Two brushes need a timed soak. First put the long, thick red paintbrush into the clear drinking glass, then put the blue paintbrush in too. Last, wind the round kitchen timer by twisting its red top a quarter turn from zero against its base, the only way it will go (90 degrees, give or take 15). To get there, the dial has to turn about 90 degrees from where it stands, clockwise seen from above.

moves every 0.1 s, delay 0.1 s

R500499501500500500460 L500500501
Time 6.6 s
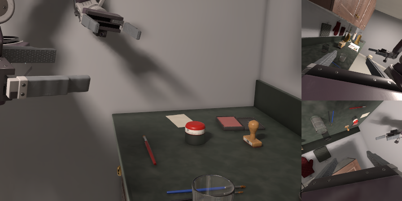C516 R467527386576512564440477576110e414456349 L478521476544517412414481453110e428451522

R500501502499499500460
R501503505497496500460
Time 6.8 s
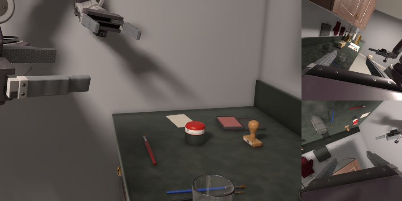C516 R467528386576512564439478576101e414456349 L479521476544517412414481453110e428451522

R504507510494493500460 L499499500
R508511516492489500468
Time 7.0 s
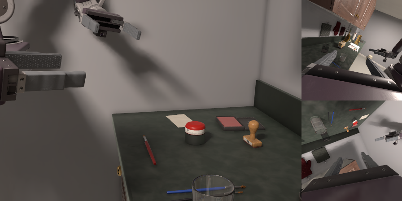C516 R467529388573515567435481574061e417456350 L478521476544517412414481453110e428450522

R512516521490487501500
R515519524488486501500
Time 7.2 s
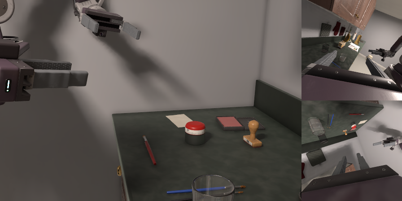C516 R470533392565520573428485568039e423456351 L478521476544518412414481453110e428450522

R517521528487485500500
R519523531488485500500
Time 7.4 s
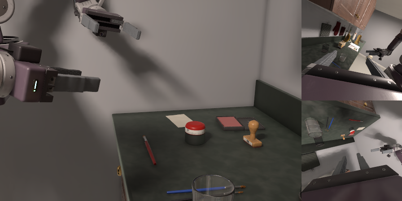C516 R474537398557527578421491561039e430456355 L478521476544518412414481453110e428450522

R520525533487486500500
R521527534487487501500
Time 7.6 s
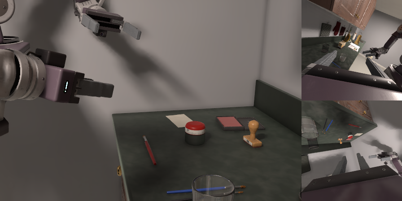C516 R479543405548534581415496552039e439457359 L479521476544518412414481453110e428450522

R521528536487487501500
R521529538487487501500
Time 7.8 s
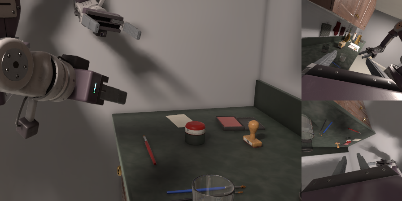C516 R484549413539542582410500543039e447458366 L479521476544518412414481453110e428450522

R521530539487487500500
R520530540487487500500
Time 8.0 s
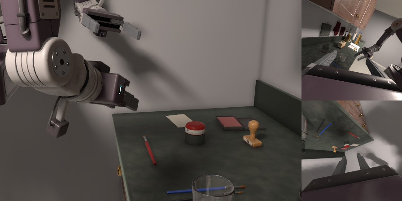C516 R489556421530550581406503533039e454460374 L479521476544518412414481453110e428450522

R518530540486488501500
R516530540486488501500
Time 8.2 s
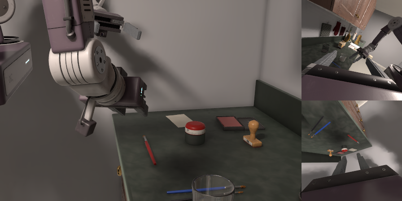C516 R492561428523556580403505525039e458461378 L479521476544518412414481453110e428450522

R514530540486488500500
R513531540486489500500
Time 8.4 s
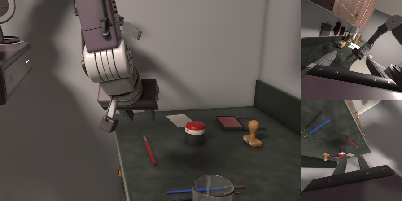C516 R496569439513566574401506512039e465465392 L479521476544518412414481453110e428450522

R511532539486489501500
R509532537486488502500
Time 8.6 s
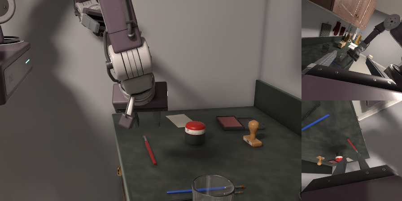C516 R499576448506573568400506503039e468468402 L479521476544518412414481453110e428450522

R506530533486488502500
R504529528486489501500
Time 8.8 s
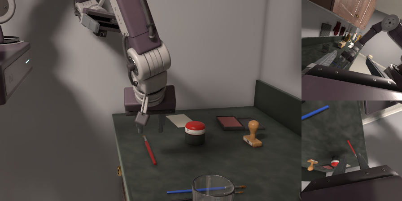C516 R500583455498580560400503493039e470473410 L479521476544518412414481453110e428450522

R502523521489492501500
R501515513492495500500
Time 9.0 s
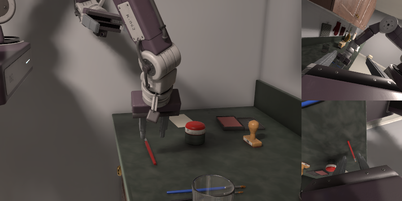C516 R501589461493585553401501485039e471478417 L479521477544517412414481453110e428450522

R500508505495497500500
hold
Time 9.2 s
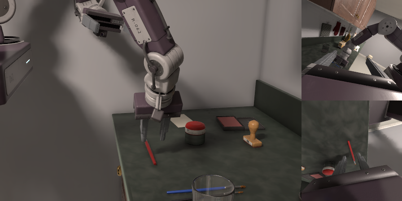C516 R501591462491587549401500483039e471480419 L479521477544517412414481453110e428450522

hold
R500500499
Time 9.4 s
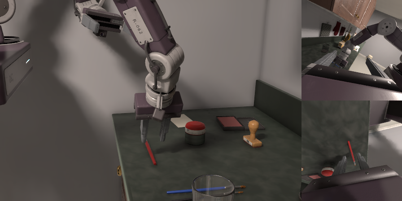C516 R501591462491587548402500483039e471480420 L478521476544517412414481453110e428450522

hold
R499500500
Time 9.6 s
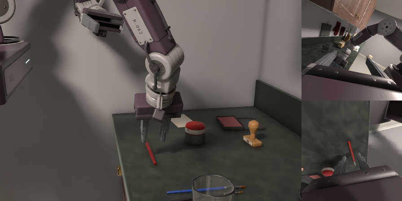C516 R501591462491587548402500483039e471480420 L479521476544517412414481453110e428450522

R499503502
R498507504
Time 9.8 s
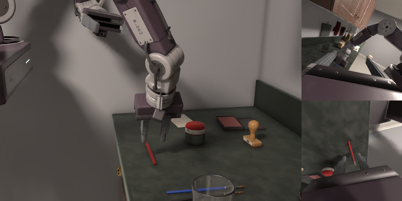C516 R501592462491587548401500483039e471481420 L479521476544517412414481453110e428450522

R497514507
R497519509501500500500
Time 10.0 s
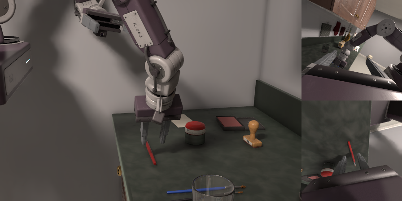C516 R501594463491587548401500483039e471482420 L479521476544517412414481453110e428450522

R497521511
R497520511
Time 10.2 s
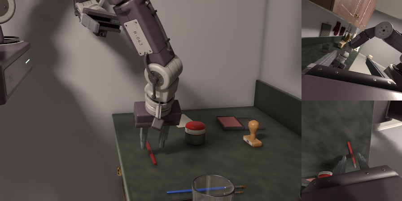C516 R500600466491587549402500483039e472488423 L479521476544517412414481453110e428450522

R498516509
R498512506
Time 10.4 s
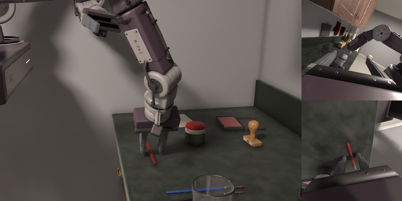C516 R500603469491587549402500483039e472491424 L479521477544517412414481453110e428450522

R498507503
R499503502
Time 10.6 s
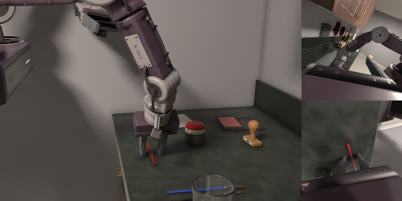C516 R500605470491587549402500483039e472493425 L479521477544517412414481453110e428450522

hold
hold
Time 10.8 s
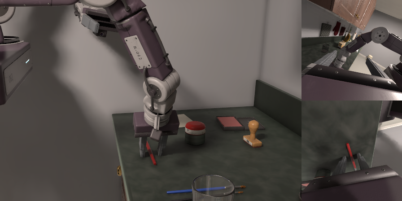C516 R500605470491587549401500483039e472493425 L478521476544517412414481453110e428450522

hold
R499500500500500500461
hold
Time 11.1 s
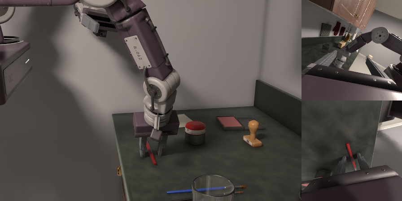C516 R500605470491587549402500483039e472493425 L478521476544517412414481453110e428450522

hold
hold
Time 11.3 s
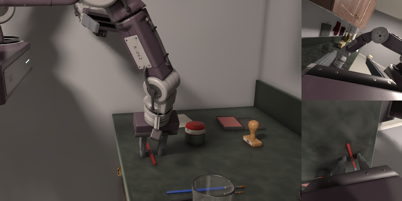C516 R500605470491587549402500483019e472493425 L479521476544517412414481453110e428450522

hold
hold
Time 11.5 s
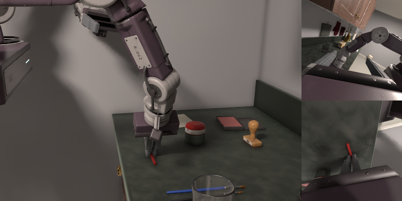C516 R500605470491587549402500483008e472493425 L478521476544517412414481453110e428450522

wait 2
R499496500500499499500
R499491499500498497500
R501483496498495494500
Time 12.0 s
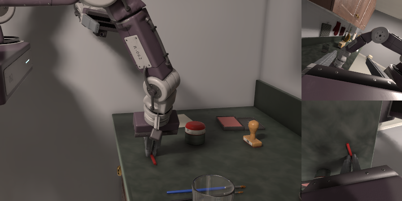C516 R500605470491587549402500482008e472493425 L479521476544517412414481453110e428450522

R504478493496491492500
R507475488495489490500
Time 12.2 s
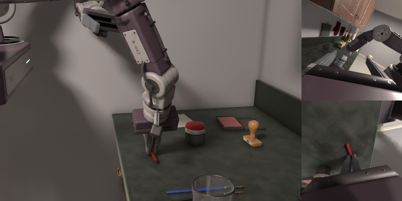C516 R501601469494588547403506477008e471486425 L479521477544517412414481453110e428450522

R511474483494488489500
R514473478493488488500
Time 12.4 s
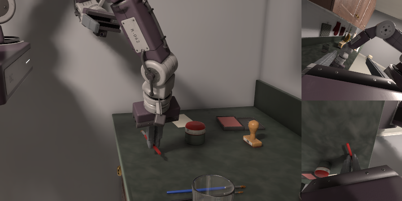C516 R503595466498590543406512469008e469480424 L478521477544517412414481453110e428450522

R517472474492489488500
R519471470490489489500
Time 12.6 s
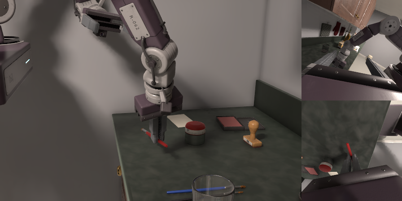C516 R505591463501592540409517462008e468477424 L478521477544517412414481453110e428450522

R520470467489489489500
R522470464489490489500
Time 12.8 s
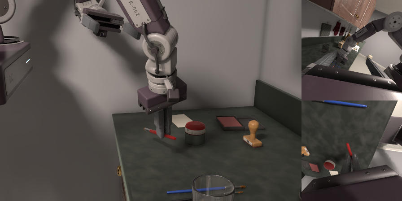C516 R511583455507594532416523451008e465469420 L479521476544517412414481453110e428450522

R523470463488490490500
R523469461487490490500
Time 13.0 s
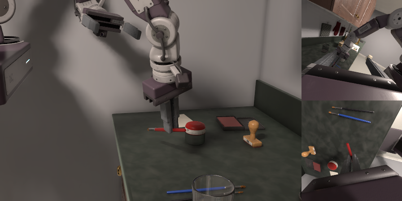C516 R514578449511596527420525445008e464466419 L479521476544517412414481453110e428450522

R523469460487491490500
R523470459486491491500
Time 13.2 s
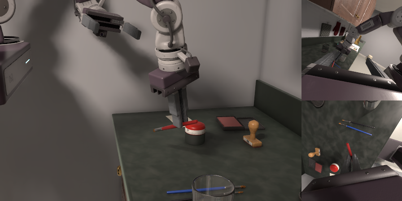C516 R520570439518597518429525435008e461461415 L479521476544517412414481453110e428450522

R523471459485491491500
R522472460485491491500
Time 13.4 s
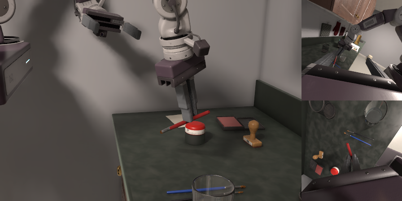C516 R525564431523597510435523428008e459458413 L479521476544517412414481453110e428450522

R521474461485491492500
R520477462484491493500
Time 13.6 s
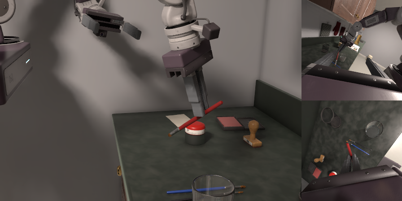C516 R530558422529596502442519421008e458456412 L479521476544517412414481453110e428450522

R519479463484491493500
R518482466484491493500
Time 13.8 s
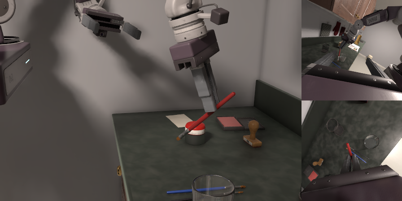C516 R534554415534594493448512415008e458455410 L479521476544517412414481453110e428450522

R516485468483491494500
R515489470483491495500
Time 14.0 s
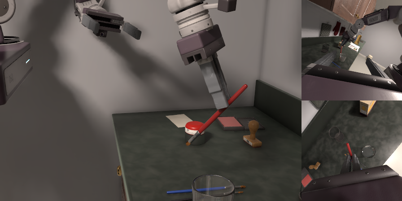C516 R537551409538592487453507412008e457455410 L479521476544517412414481453110e428450522

R514492473484492495500
R512497476484492496500
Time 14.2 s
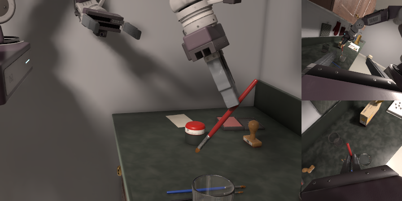C516 R540548403542588479460497408008e458455410 L479521476544517412414481453110e428450522

R510500480485492496500
R508501486488493497500
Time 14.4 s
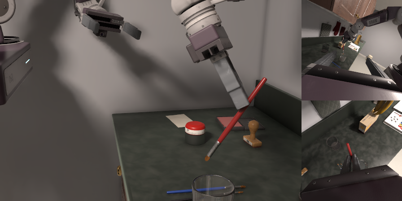C516 R543548398546584472465488407008e458456410 L479521476544517412414481453110e428450522

R504501491492496498500
R501500496496498499500
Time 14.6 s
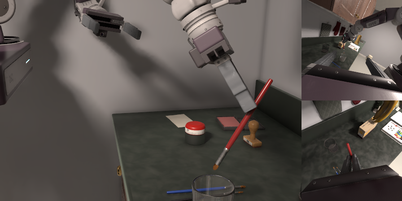C516 R546548394549580466471479407008e460457410 L479521476544517412414481453110e428450522

hold
hold
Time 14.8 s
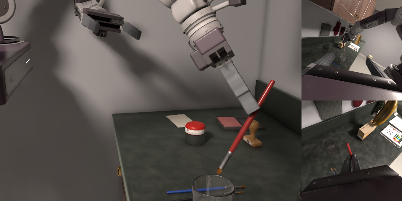C516 R546548394550579465472477407008e460458410 L479521476544517412414481453110e428450522

hold
hold
R498499498
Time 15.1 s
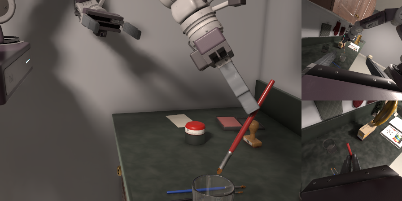C516 R546548394550579465472477407008e460458410 L479521476544517412414481453110e428450522

hold
hold
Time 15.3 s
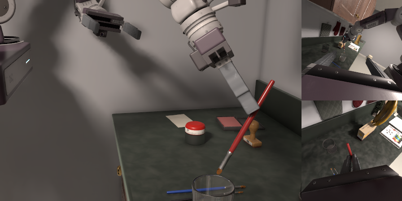C516 R546548393550579465472477407008e459457410 L479521476544517412414481453110e428450522

hold
R498505499
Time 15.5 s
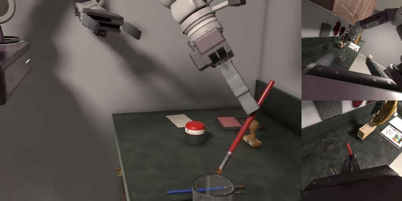C516 R545548393550579465472477407008e459457410 L479521476544517412414481453110e428450522

R496512499
R494522499
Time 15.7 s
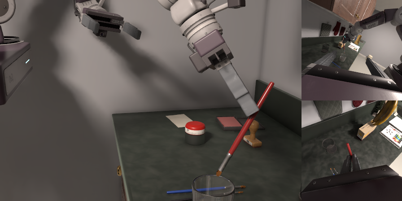C516 R545550393550579465472477407008e460458410 L479521476544517412414481453110e428450522

R492531499
R491535499
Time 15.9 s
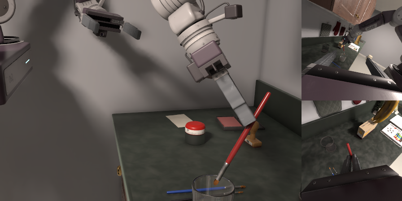C516 R544558393550579465472477407008e462461410 L479521476544517412414481453110e428450522

R490534499
R491529499
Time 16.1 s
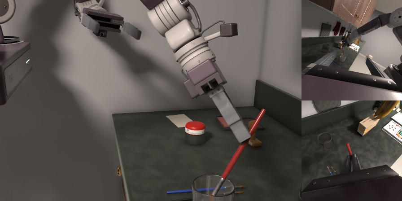C516 R542565393550579465472477407008e465464411 L479521476544517412414481453110e428450522

R493523499
R495514499
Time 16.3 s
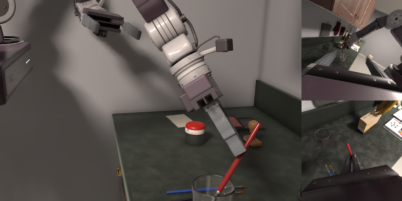C516 R541571393550579465472477407008e466467411 L479521476544517412414481453110e428450522

R497507499
hold
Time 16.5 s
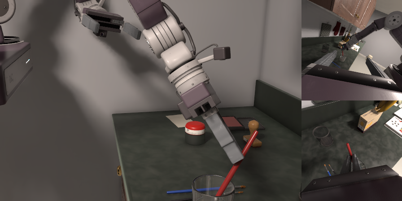C516 R540573392550579465472477407008e467468411 L479521476544517412414481453110e428450522

hold
hold
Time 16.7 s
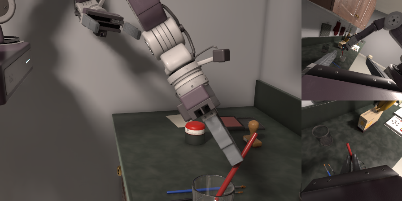C516 R540573392550579465472477407008e467468411 L479521476544517412414481453110e428450522

hold
R499499500
R499499501
hold
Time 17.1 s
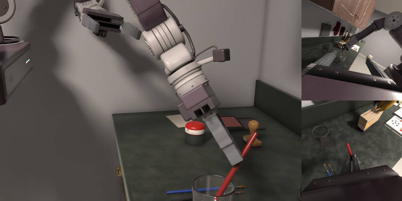C516 R540573393550579465472477407008e467468411 L479521476544517412414481453110e428450522

hold
R499499499500501500500
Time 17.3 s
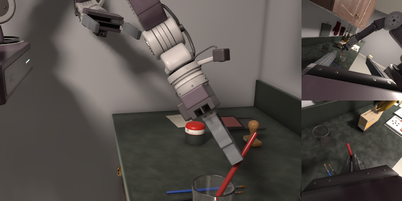C516 R540573393550579465472477407008e467468411 L479521476544517412414481453110e428450522

hold
R499499500500500500519
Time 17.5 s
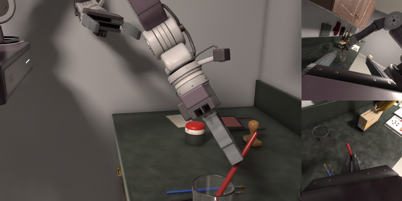C516 R540573393550579465471477407008e467468411 L479521476544517412414481453110e428450522

hold
hold
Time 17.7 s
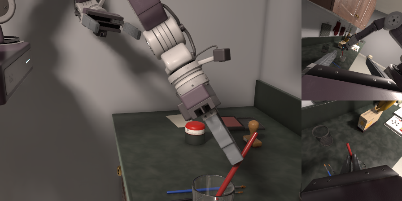C516 R540573393550579465471477407020e467468411 L479521476544517412414481453110e428450522

hold
hold
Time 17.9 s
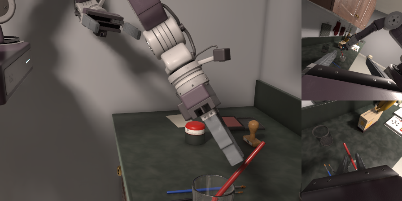C516 R540573393550579465471477407027e467468411 L479521476544517412414481453110e428450522

hold
R496495501500500500494
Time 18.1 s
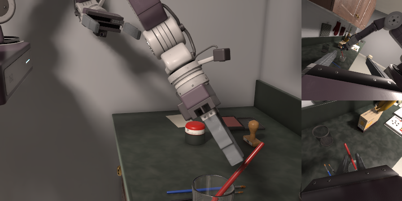C516 R540573393550579465471477407027e467468411 L479521476544517412414481453110e428450522

R492490504
R487486508502498502500
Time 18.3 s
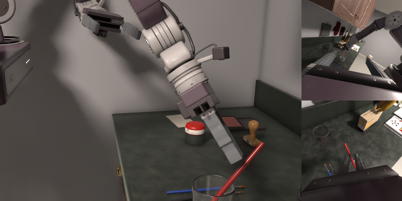C516 R539571394550579465471477407021e466466412 L479521476544517412414481453110e428450522

R483486512505495505500
R481492515507493508500
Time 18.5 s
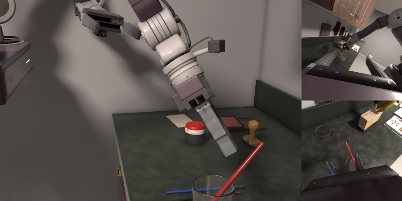C516 R537568395549581468474478406021e464464412 L479521476544517412414481453110e428450522

R481499516510491509500
R482505518512490508500
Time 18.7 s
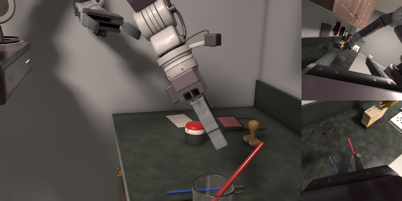C516 R533567399546585475481482404021e462460411 L478521476544517412414481453110e428450522

R481510520513489506500
R478516521512489504500
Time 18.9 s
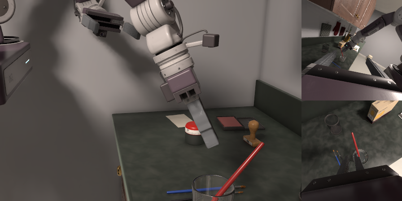C516 R528569404542590489491492401021e460458408 L479521476544517412414481453110e428450522

R476519522511490502500
R480516518509493501500
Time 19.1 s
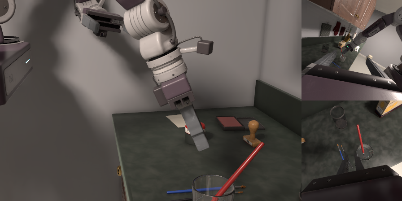C516 R524573409541591499498500400021e460458407 L479521476544517412414481453110e428450522

R486512510505496500500
R488510506502497499500
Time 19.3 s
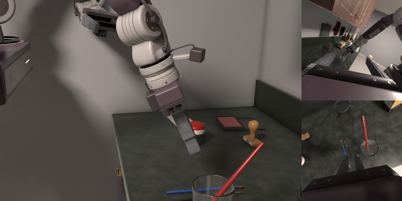C516 R521575411540591504501504400021e461458406 L478521476544517412414481453110e428450522

R489509506501498498500e503503502 Le500502500
R489509507501498498500
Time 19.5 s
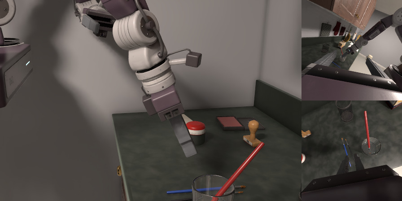C516 R520577412541591506503505400021e460459406 L479522476544518412414481453110e427451522

R491510506501498498500
R489513508501497499500
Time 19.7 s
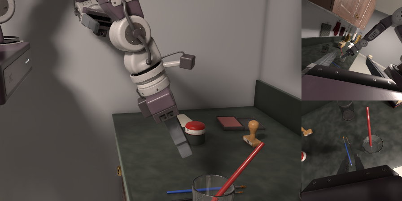C516 R517580414542590507505506400021e462460407 L478521476544517412414481453110e428450522

R487518513500495497500
R485526515498494494500
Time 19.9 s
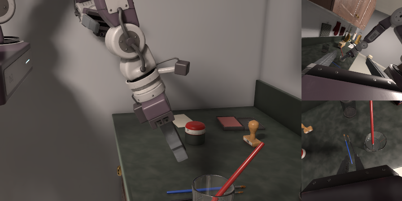C516 R515583417544590509508506401021e463462409 L479521476544517412414481453110e428450522

R489523511496495493500
R494515506496497495500
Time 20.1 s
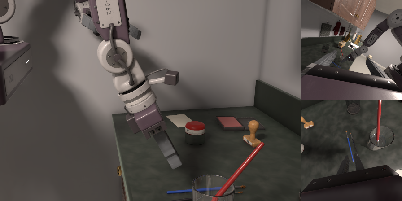C516 R513589419548587508513502401021e466467412 L479521476544517412414481453110e428450522

R497507502
hold
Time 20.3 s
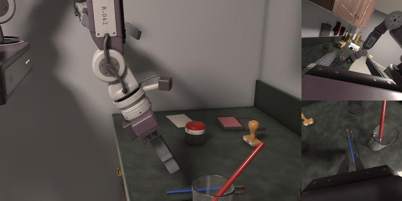C516 R512591420549587507514500401021e467469413 L479521477544517412414481453110e428450522

R499499499500500499500
hold
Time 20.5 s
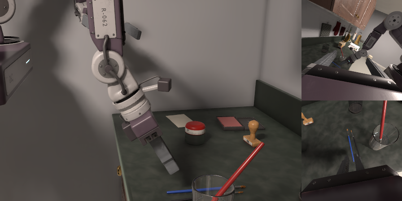C516 R512591420550586507514500401021e467469413 L479521476544517412414481453110e428450522

R499499500500500500500
hold
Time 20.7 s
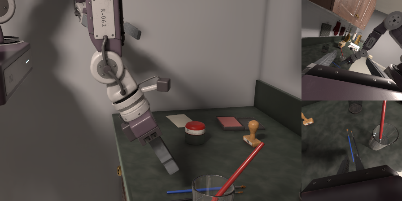C516 R512591420550586507514500401021e467469414 L479521476544517412414481453110e428450522

hold
R501503500
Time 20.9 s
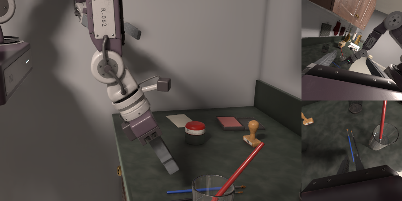C516 R512591420550587507514500401021e467469414 L479521476544517412414481453110e428450522

R504508500
R507514500
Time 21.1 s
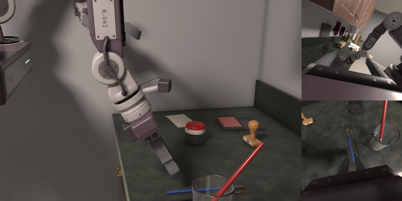C516 R513592420550587507514500401021e468471414 L478521476544517412414481453110e428450522

R510519501
R511521501
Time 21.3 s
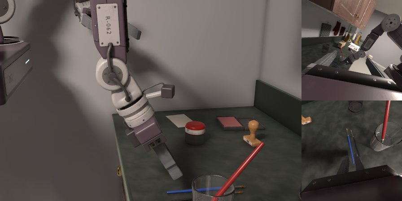C516 R515597421550587507514500401021e470475414 L479521476544517412414481453110e428450522

R511520501
R508517501
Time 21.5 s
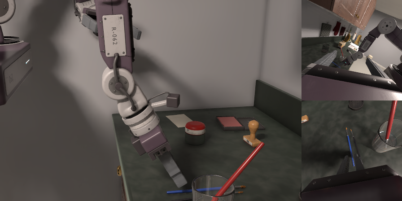C516 R518601421549587507514500401021e472480414 L479521476544517412414481453110e428450522

R506512501
R504507501
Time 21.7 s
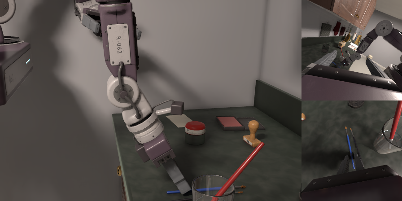C516 R520605421550587507514500401021e473483414 L479521476544517412414481453110e428450522

R502503500
R500501500
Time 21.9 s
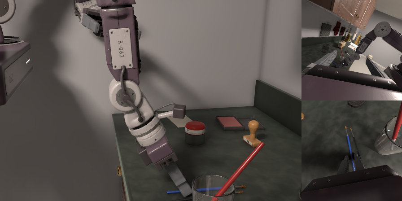C516 R520605421550587507514500401021e473484414 L479521476544517412414481453110e428450522

hold
hold
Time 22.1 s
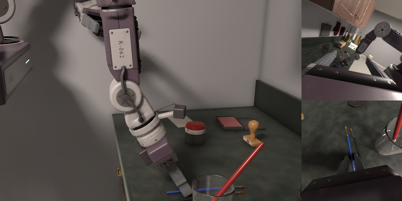C516 R521605421550586507514500401021e473484414 L478521476544517412414481453110e428450522

R499501500500500500479
hold
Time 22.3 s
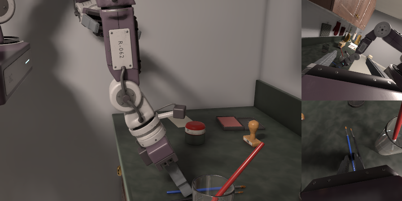C516 R521605421550586507514500401019e473484414 L478521476544517412414481453110e428450522

R499502499
hold
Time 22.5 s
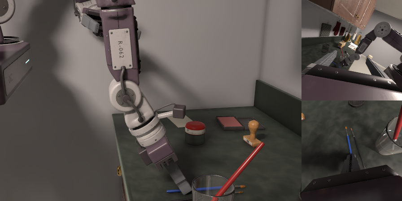C516 R520605422550586507514500401005e473484414 L478521477544517412414481453110e428450522

hold
R499497498500499501500
R499490497499498502500
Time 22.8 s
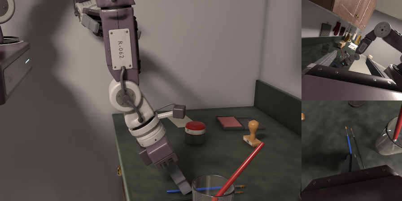C516 R520605421550586507514500401005e473484414 L478521477544517412414481453110e428451522

R499477495498495503500
R498466492496491504500 L498499500
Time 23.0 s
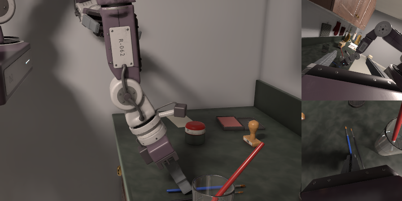C516 R521603421548587507516499401005e472479413 L479521476544517412414481453110e428450522

R498459486493488506500
R499456482491487507500
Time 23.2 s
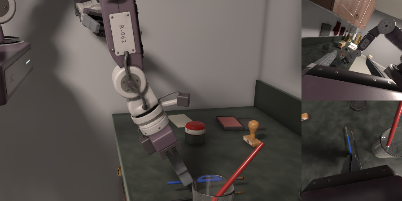C516 R520595419545589508524497403005e469471410 L479521476544517412414481453110e428450522

R500455478489488506500
R500456476488488506500
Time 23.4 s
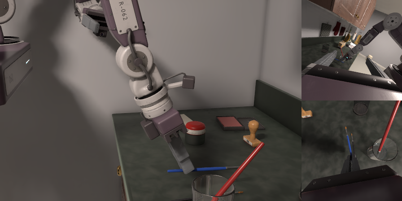C516 R520585415540592506533491406005e464463408 L478521477544517412414481453110e428450522

R500458476487488506500
R501460476487489505500
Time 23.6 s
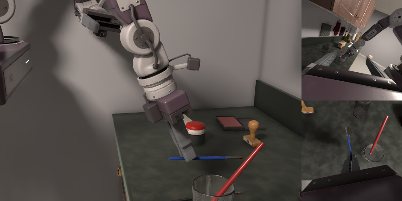C516 R520576410535594501542485411005e460458406 L479521476544517412414481453110e428451522

R501463477486490505500
R500466479485490505500
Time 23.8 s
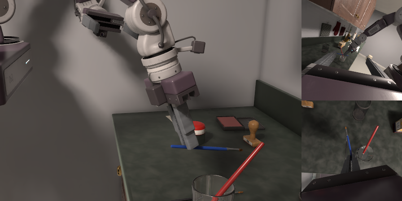C516 R520568405532595495550479416005e457454406 L479521476544517412414481453110e428451522

R499469482485491506500
R499472483485491506500
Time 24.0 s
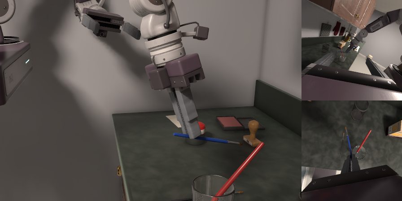C516 R520561401529595487557472423005e454451406 L479521476544517412414481453110e428450522

R499475484485491507500
R499477485485492508500
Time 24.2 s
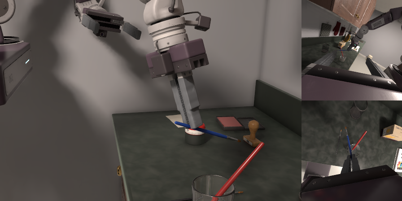C516 R520556397525594479564467430005e453451407 L479521476544517412414481453110e428450522

R498480487485493509500
R498483487485494509500
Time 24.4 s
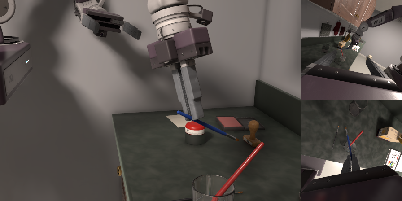C516 R520551394521593470570465438005e454451409 L479521476544517412414481453110e428450522

R498485488485494509500
R497488489485495510500
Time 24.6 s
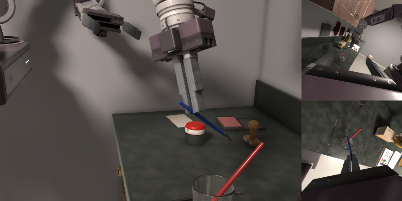C516 R519547392516591461575463445005e455453410 L479521476544517412414481453110e428450522

R497491489485496510500
R497494489485497511500
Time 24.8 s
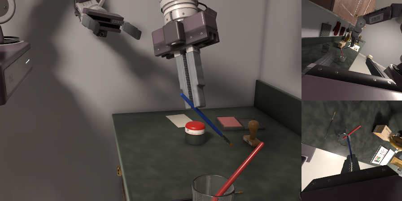C516 R519546390512588454579463450005e456454411 L479521477544517412414481453110e428450522

R497496489486498511500
R496499489486499511500
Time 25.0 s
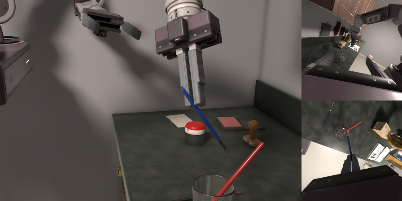C516 R519544387504582443584466457005e461460415 L479521477544517412414481453110e428450522

R496502489486500511500
R497503490487500511500
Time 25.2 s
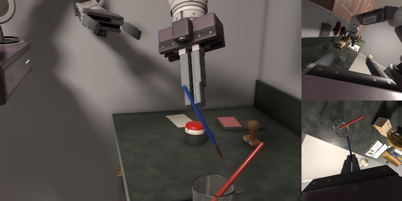C516 R518544385500578437586468460005e462462416 L479521477544517412414481453110e428450522

R498503492490500508500
R498502494494501505500
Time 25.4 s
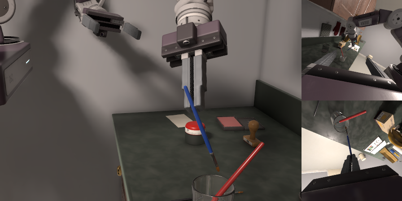C516 R518545383492570429589473463005e467471418 L479521477544517412414481453110e428450522

R497501497497501502500
hold
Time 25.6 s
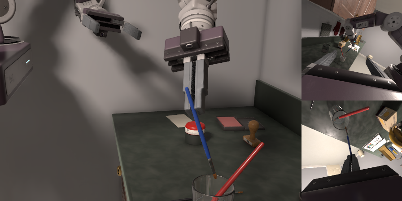C516 R517545382489567426589474463005e468473418 L479521477544517412414481453110e428450522

hold
hold
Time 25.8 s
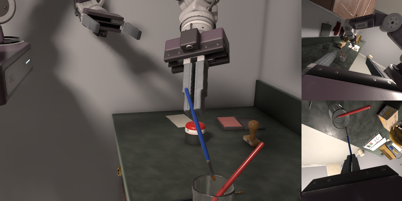C516 R517545382489566426589474464005e468473418 L479521477544517412414481453110e428450522

R501505500
R502512501
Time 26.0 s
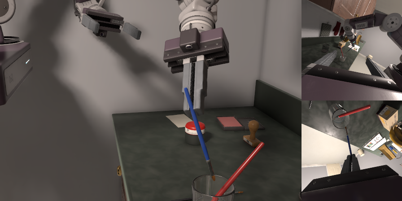C516 R517546382489566426589474464005e468474418 L478521477544517412414481453110e428450522

R503522501
R505530502
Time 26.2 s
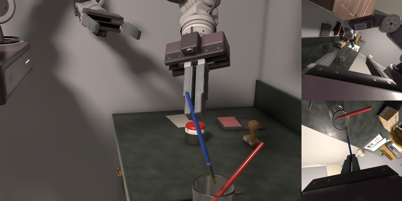C516 R518549383489566426589474464005e470478419 L479521477544517412414481453110e428450522

R505534503500499500500
R505534503
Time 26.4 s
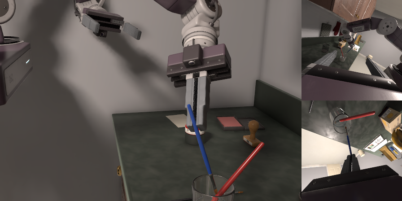C516 R519556383489566426589474463005e472484420 L479521477544517412414481453110e428450522

R504529502
R502522501
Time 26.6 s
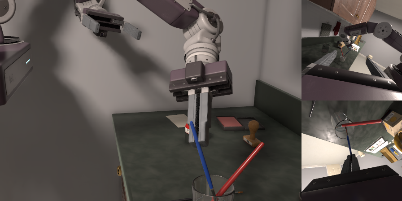C516 R520562384489566426590474464005e473487420 L479521477544517412414481453110e428450522

R501514500
R500507500
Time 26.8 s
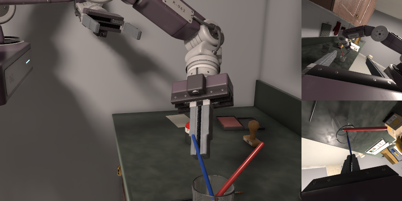C516 R521567384489566426590474464005e474492420 L479521477544517412414481453110e428450522

hold
R499500500
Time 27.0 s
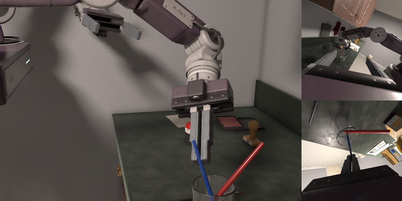C516 R521569384490566426590474464005e474494420 L479521477544517412414481453110e428450522

hold
hold
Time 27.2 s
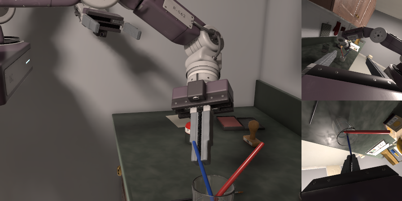C516 R521569384490566426590474464005e474494420 L479521477544517412414481453110e428450522

R499499499500500500519
hold
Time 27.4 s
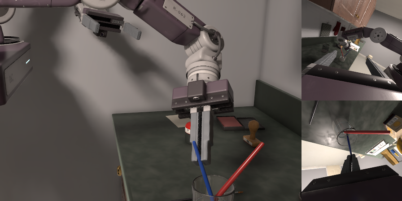C516 R522569384490566426590474464005e474494420 L479521477544517412414481453110e428450522

hold
hold
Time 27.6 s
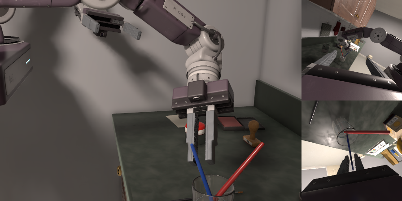C516 R521569384490566426590474464024e474494420 L479521477544517412414481453110e428450522

hold
hold
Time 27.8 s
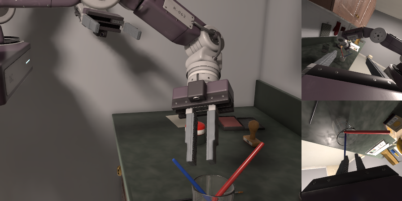C516 R521569384490566426590474464024e474494420 L479521477544517412414481453110e428450522

R499495504 L501502499502501499474
R500489508501500499500 L504506500505503498500
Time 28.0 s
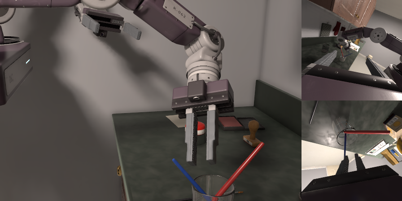C516 R521569385489566426590474464024e474494421 L479522476544518412414482453110e428451522

R503479512504499497500 L508512501509505496500
R506470512506498495500 L511517502513507494500
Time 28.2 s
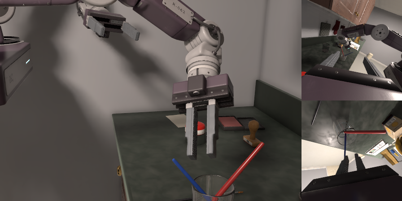C516 R522565387491568427589473464024e473490421 L481524477541522412411487456084e430451522

R508463503510497493500 L514520503515508494500
R508460492513497491500 L515521503516507494500
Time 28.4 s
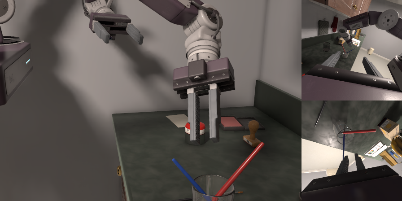C516 R525557389497573432589471465024e471480420 L484529478536530412408496461084e432453521

R506461484514497490500 L515521502517507494500
R504464481513497491500 L516522503517507494500
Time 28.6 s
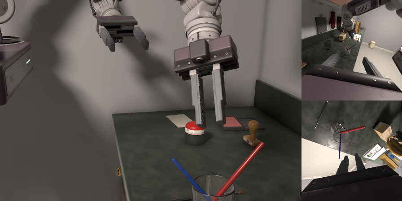C516 R526549386504580440587468464024e466468415 L488533478533539414406504466084e434454520

R502472485510498493500 L517522503517507495500
R501481492506499495500 L517522504518507495500
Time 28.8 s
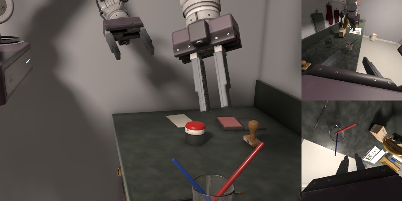C516 R527542382510584447586466463024e462460411 L491538479530548418405512473084e436455518

R501490497503500498500 L518522505518507495500
L518522505517507496500
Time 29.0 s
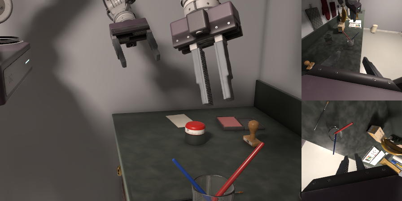C516 R527540381512585449586465462024e460458409 L495543480527558423404519480084e438456516

L518521505517507496500
L518521504518507496500
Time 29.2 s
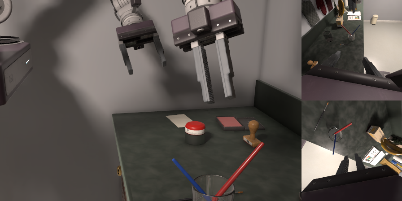C516 R528540382512585449586465462024e460458409 L500548481524566429403523489084e441458514

L517520503518507496500
L517519503518507496500
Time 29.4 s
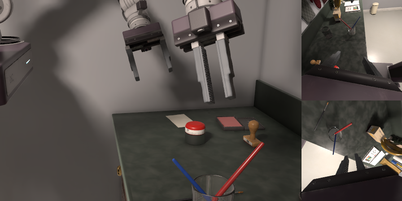C516 R528540382512585449586465462024e460458409 L503552481523572435404526495084e442458512

L517518504517507496500
L517518504517507496500
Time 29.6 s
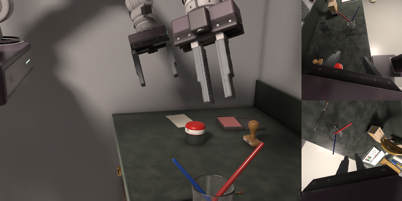C516 R527540381512585449586465462024e460458409 L508557482521581446405529507084e445461508

L517518504518507496500
L516517504518507497500
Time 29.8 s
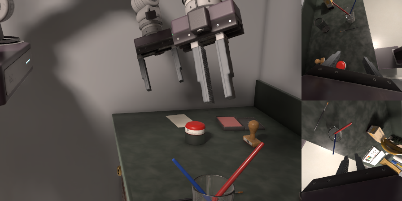C516 R527540381512585449586465462024e460458409 L512561483521587455406531516084e447463505

L516516504518507497500
L515516504518508497500
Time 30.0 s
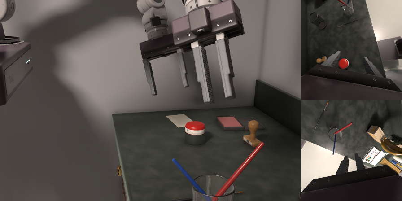C516 R527540381512585449586465462024e460458409 L516565484520592466408530525084e449466501

L514515505517508497500
L514515505517507497500
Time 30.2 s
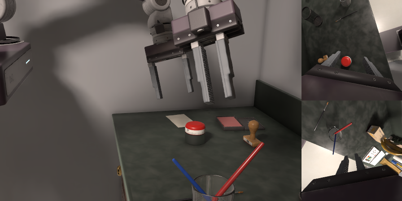C516 R527540381512585449586465462024e460458409 L519569485520595476410528535084e452469498

L514515505518507497500
L512514505518508497500
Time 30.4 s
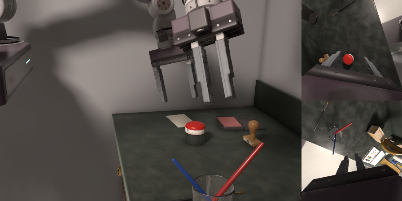C516 R527540381512585449586465462024e460458409 L522572486521597488413524543084e453472494

L511513505518508497500
L511512505518508498500
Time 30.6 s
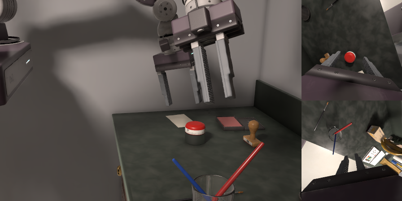C516 R527540381512585449586465462024e460458409 L525575487523597499417520551084e455475491

L510512506517508498500
L508512507517508498500
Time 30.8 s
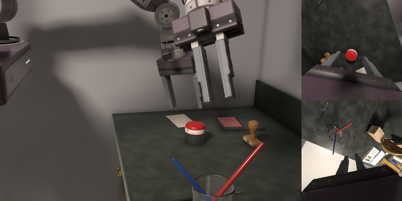C516 R527540381512585449586465462024e460458409 L528578488524597510420514559084e456480487

L507511507517508498500
L506509506516508498500
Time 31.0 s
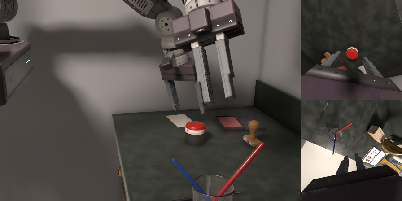C516 R527540381512585449586465462024e460458409 L530580489526594520424507565084e457484484

L503507505512506498500
L501504504508504499500
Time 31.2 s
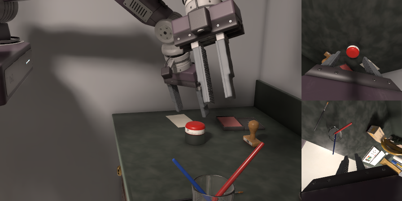C516 R528540381512585449586465462024e460458409 L531582490529592527428502569084e458486482

hold
hold
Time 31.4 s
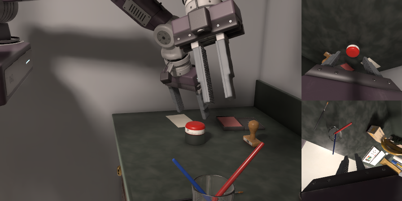C516 R527540381512585449586465462024e460458409 L532582490529591530429500570084e458487481

L498500501
hold
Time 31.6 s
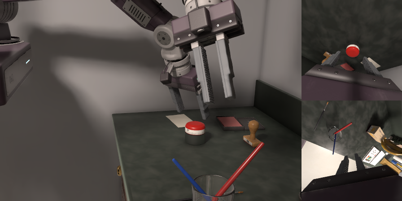C516 R527540381512585449586465462024e460458409 L532583490529591530429500570084e458487481

hold
hold
R498499501 L497499501
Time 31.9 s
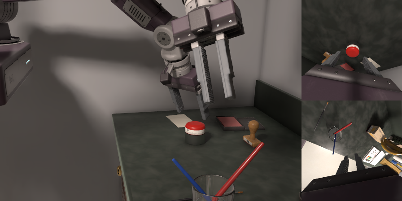C516 R527540381512585449586465462024e460458409 L532583490529591530429500570084e458488481

L496498501
R498499501
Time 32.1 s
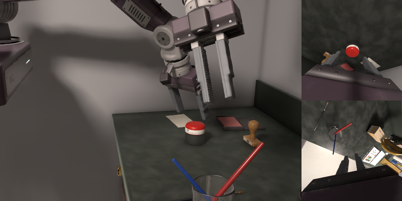C516 R527540381512585449586465462024e460458409 L531582491529591530429500570084e457487481

L498499501
hold
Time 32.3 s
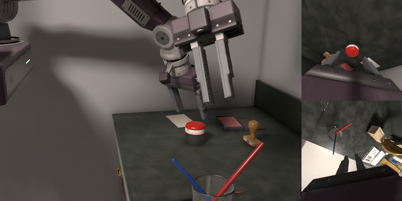C516 R527540381512585449586465462024e460458409 L531582491529591530429500570084e457487481

hold
L500504502
L502509504
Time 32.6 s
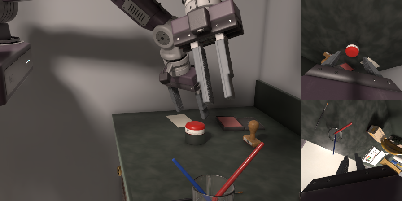C516 R527540381512585449586465462024e460458409 L531583491529591530429500570084e458488481

L505516507
L507522509
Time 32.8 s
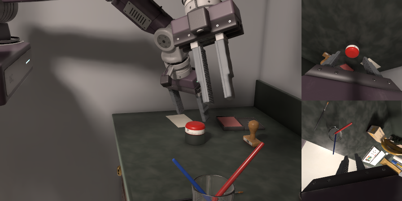C516 R527540381512585449586465462024e460458409 L532585492529591530429500570084e458489481

L507523509501500499500
L506520507
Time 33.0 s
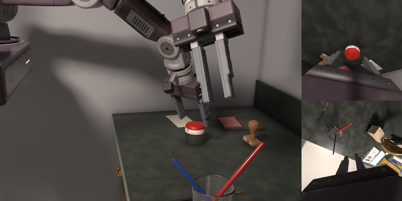C516 R527540381512585449586465462024e460458409 L534592494529591530428499570084e460498483

L504513505500500499500
L501507503
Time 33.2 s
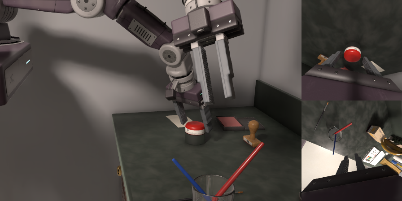C516 R527540381512585449586465462024e460458409 L535595495529591531428499570084e460501483

hold
L499500501
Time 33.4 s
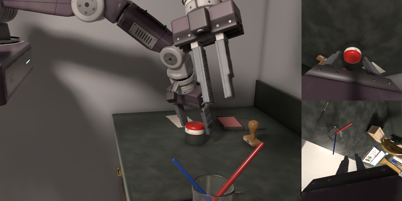C516 R527540381512585449586465462024e460458409 L536596495529591530428500570084e460504483

hold
hold
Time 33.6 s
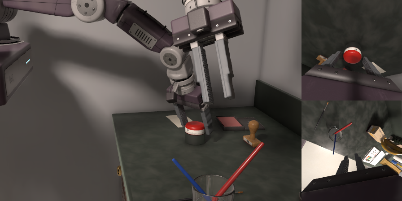C516 R527540381512585449586465462024e460458409 L536596495530591530428500570084e460504483

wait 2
L498498500500500500466
hold
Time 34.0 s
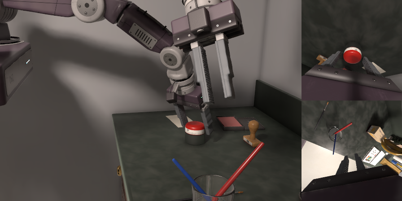C516 R527540381512585449586465462024e460458409 L536596495529591530428500570084e460504483

hold
hold
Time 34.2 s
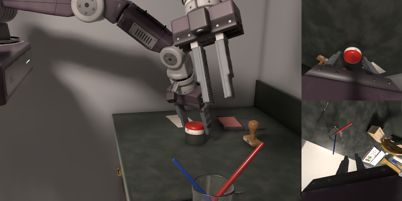C516 R527540381512585449586465462024e460458409 L536596495529591531428500570061e460504483

hold
hold
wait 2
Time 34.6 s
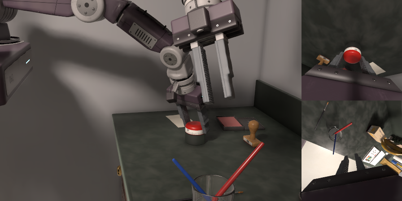C516 R527540381512585449586465462024e460458409 L536596495529591530428500570061e460504483

L500503501
L500505502
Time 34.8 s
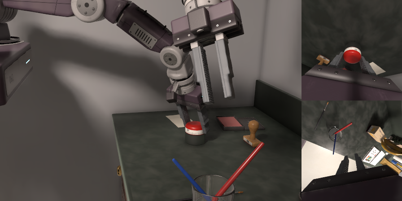C516 R527540381512585449586465462024e460458409 L536596495529591530429500570061e460504483

L499506502500503500500
L499506502500506501500
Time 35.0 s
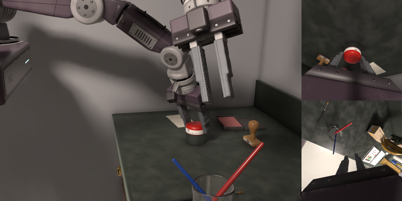C516 R527540381512585449586465462024e460458409 L536596495530591530430500571061e460505484

L500506501500510501500
L500506501500515500500
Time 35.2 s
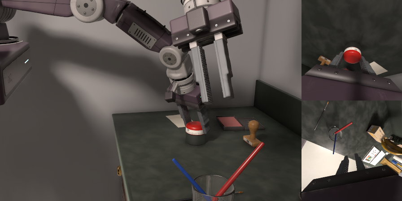C516 R527540381512585449586465462024e460458409 L536596495532591528435500576061e460503484

L500506501500518500500
L500506500500518501500
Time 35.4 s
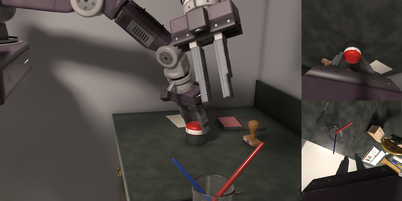C516 R527540381512585449586465462024e460459409 L536596495536591523446500584061e460499486

L500506500500518501500
L500506500500519500500
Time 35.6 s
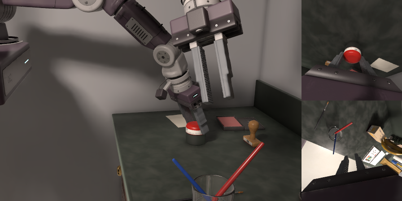C516 R527540381512585449586465462024e460459409 L537596495538591518457500590061e460496487

L500506500500519501500
L500506499500518501500
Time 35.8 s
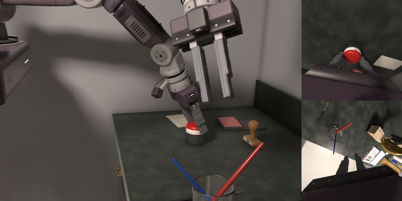C516 R527540381512585449586465462024e460458409 L537596494540591512471500596061e460495490

L499506499500518501500
L499506499500519501500
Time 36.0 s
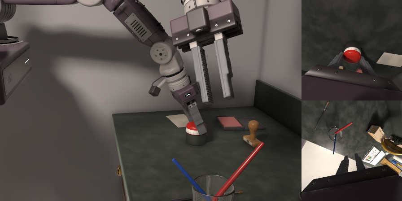C516 R527540381512585449586465462024e460458409 L537596494541591507484500599061e460494491

L499506499500519500500
L499506500501519500500
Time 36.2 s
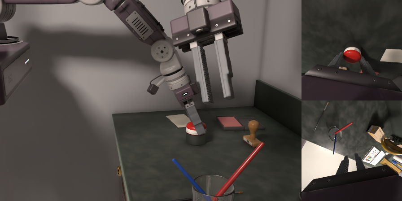C516 R527540381512585449586465462024e460458409 L537596493542591502494500600061e460493493

L498506500501518501500
L498506500500518501500
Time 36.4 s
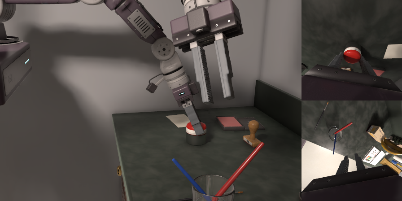C516 R527540381512585449586465462024e460458409 L537596493542591496508500600061e460493495

L498506500500519501500
L498506499501519500500
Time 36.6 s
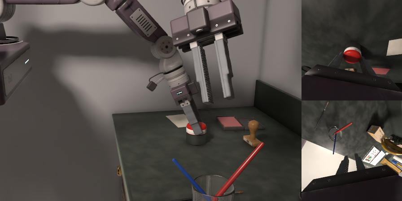C516 R527540381512585449586465462024e460458409 L537596493541591489525500597061e460494498

L497506499501519500500
L497506499500519501500
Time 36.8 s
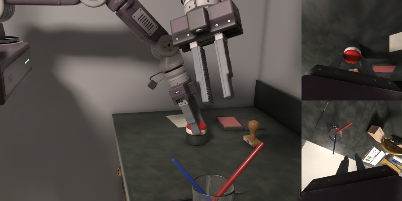C516 R527540381512585449586465462024e460458409 L537596492539591484539500592061e460496500

L497506499501519500500
L497506499501519500500
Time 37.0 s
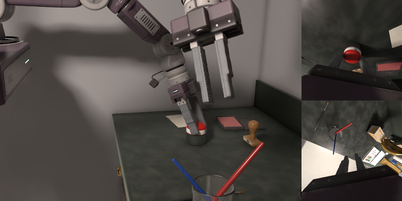C516 R527540381512585449586465462024e460458409 L537596492536591478551500586061e460498502

L497506499501518501500
L496506500501516500500
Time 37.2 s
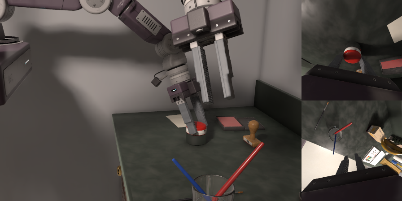C516 R527540381512585449586465462024e460458409 L537596492533591474562500578061e460501503

L497506500500513500500
L497505500501509500500
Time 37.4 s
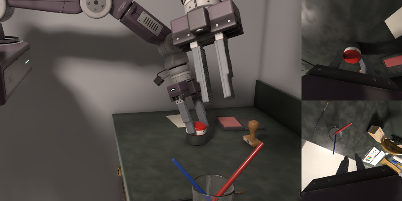C516 R527540381512585449586465462024e460458409 L537596491530591471570500572061e460504504

L496503501500504500500
L496500502
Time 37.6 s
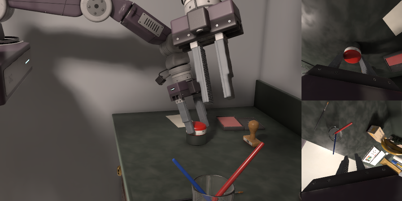C516 R527540381512585449586465462024e460458409 L536596491529591469572500569061e460505505

hold
hold
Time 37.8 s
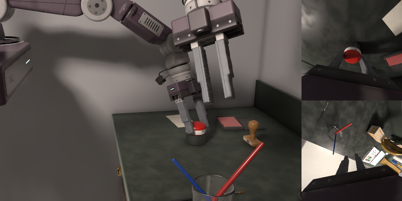C516 R527540381512585449586465462024e460458409 L536596492529591470572500569061e460504505

hold
hold
L498500500500500500523
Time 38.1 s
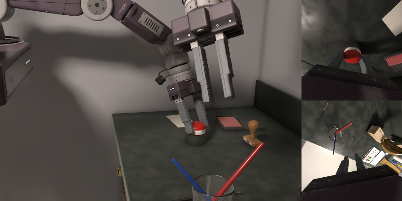C516 R527540382512585449586465462024e460458409 L536596492529591470572500569061e460504505

hold
hold
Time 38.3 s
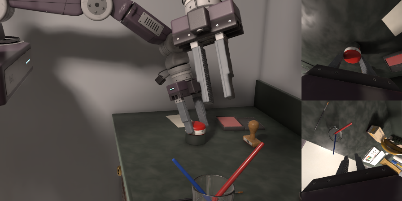C516 R527540382512585449586465462024e460458409 L536596492529591470572500569082e460504505

L498499500
L497495501
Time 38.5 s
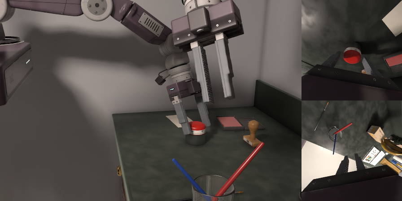C516 R527540382512585449586465462024e460458409 L536596492529591470572500569084e460504505

L495488503
L491477507
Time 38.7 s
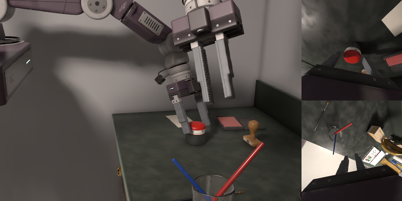C516 R527540382512585449586465462024e460458409 L535594492529591470572500569084e460501505

L487465511
L485458514
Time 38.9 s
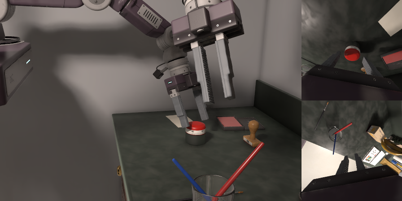C516 R527540381511585449586465462024e460458409 L533587495530591470572500569084e459492506

L484455515
L486461512
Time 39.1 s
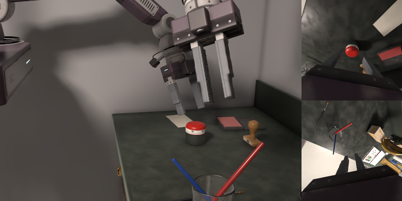C516 R527540382511585449586465462024e460458409 L530578498530591470572500569084e456482508

L490472509
L493485505
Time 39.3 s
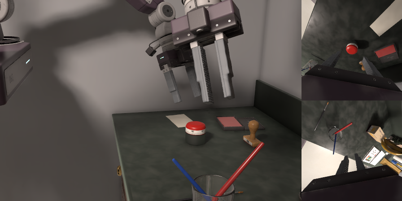C516 R527540382512585449586465462024e460458409 L528572500530591470572500569084e454477509

L497494502
hold
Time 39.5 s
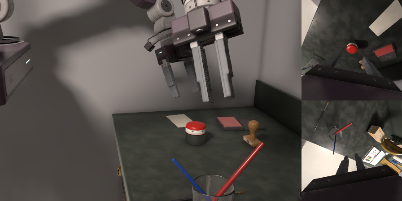C516 R527540382512585449586465462024e460458409 L527570501529591470572500569084e454476509

hold
hold
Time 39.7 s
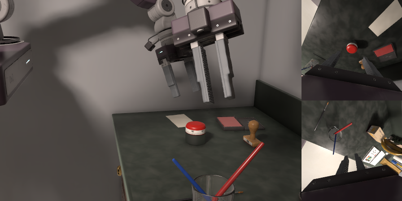C516 R527540382512585449586465462024e460458409 L528570501529591470572500569084e454476509

hold
hold
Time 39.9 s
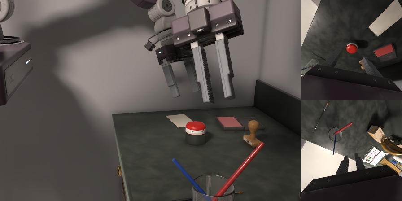C516 R527540382512585449586465462024e460458409 L528570501529591470572500569084e454476509

L498499499
hold
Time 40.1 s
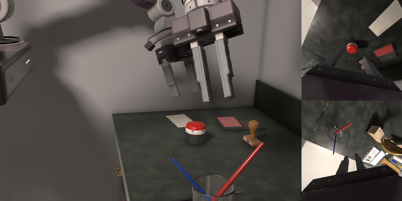C516 R527540382512585449586465462024e460458409 L527570501529591470572500569084e454476509

hold
hold
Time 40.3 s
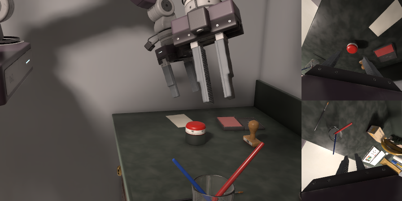C516 R527540382512585449586465462024e460458409 L527570500529591470572500569084e454476509

hold
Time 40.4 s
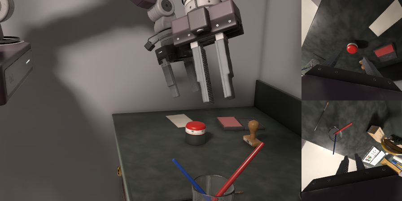C516 R527540382512585449586465462024e460458409 L527570500529591470572500569084e454476509

hold
L499499500
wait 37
done
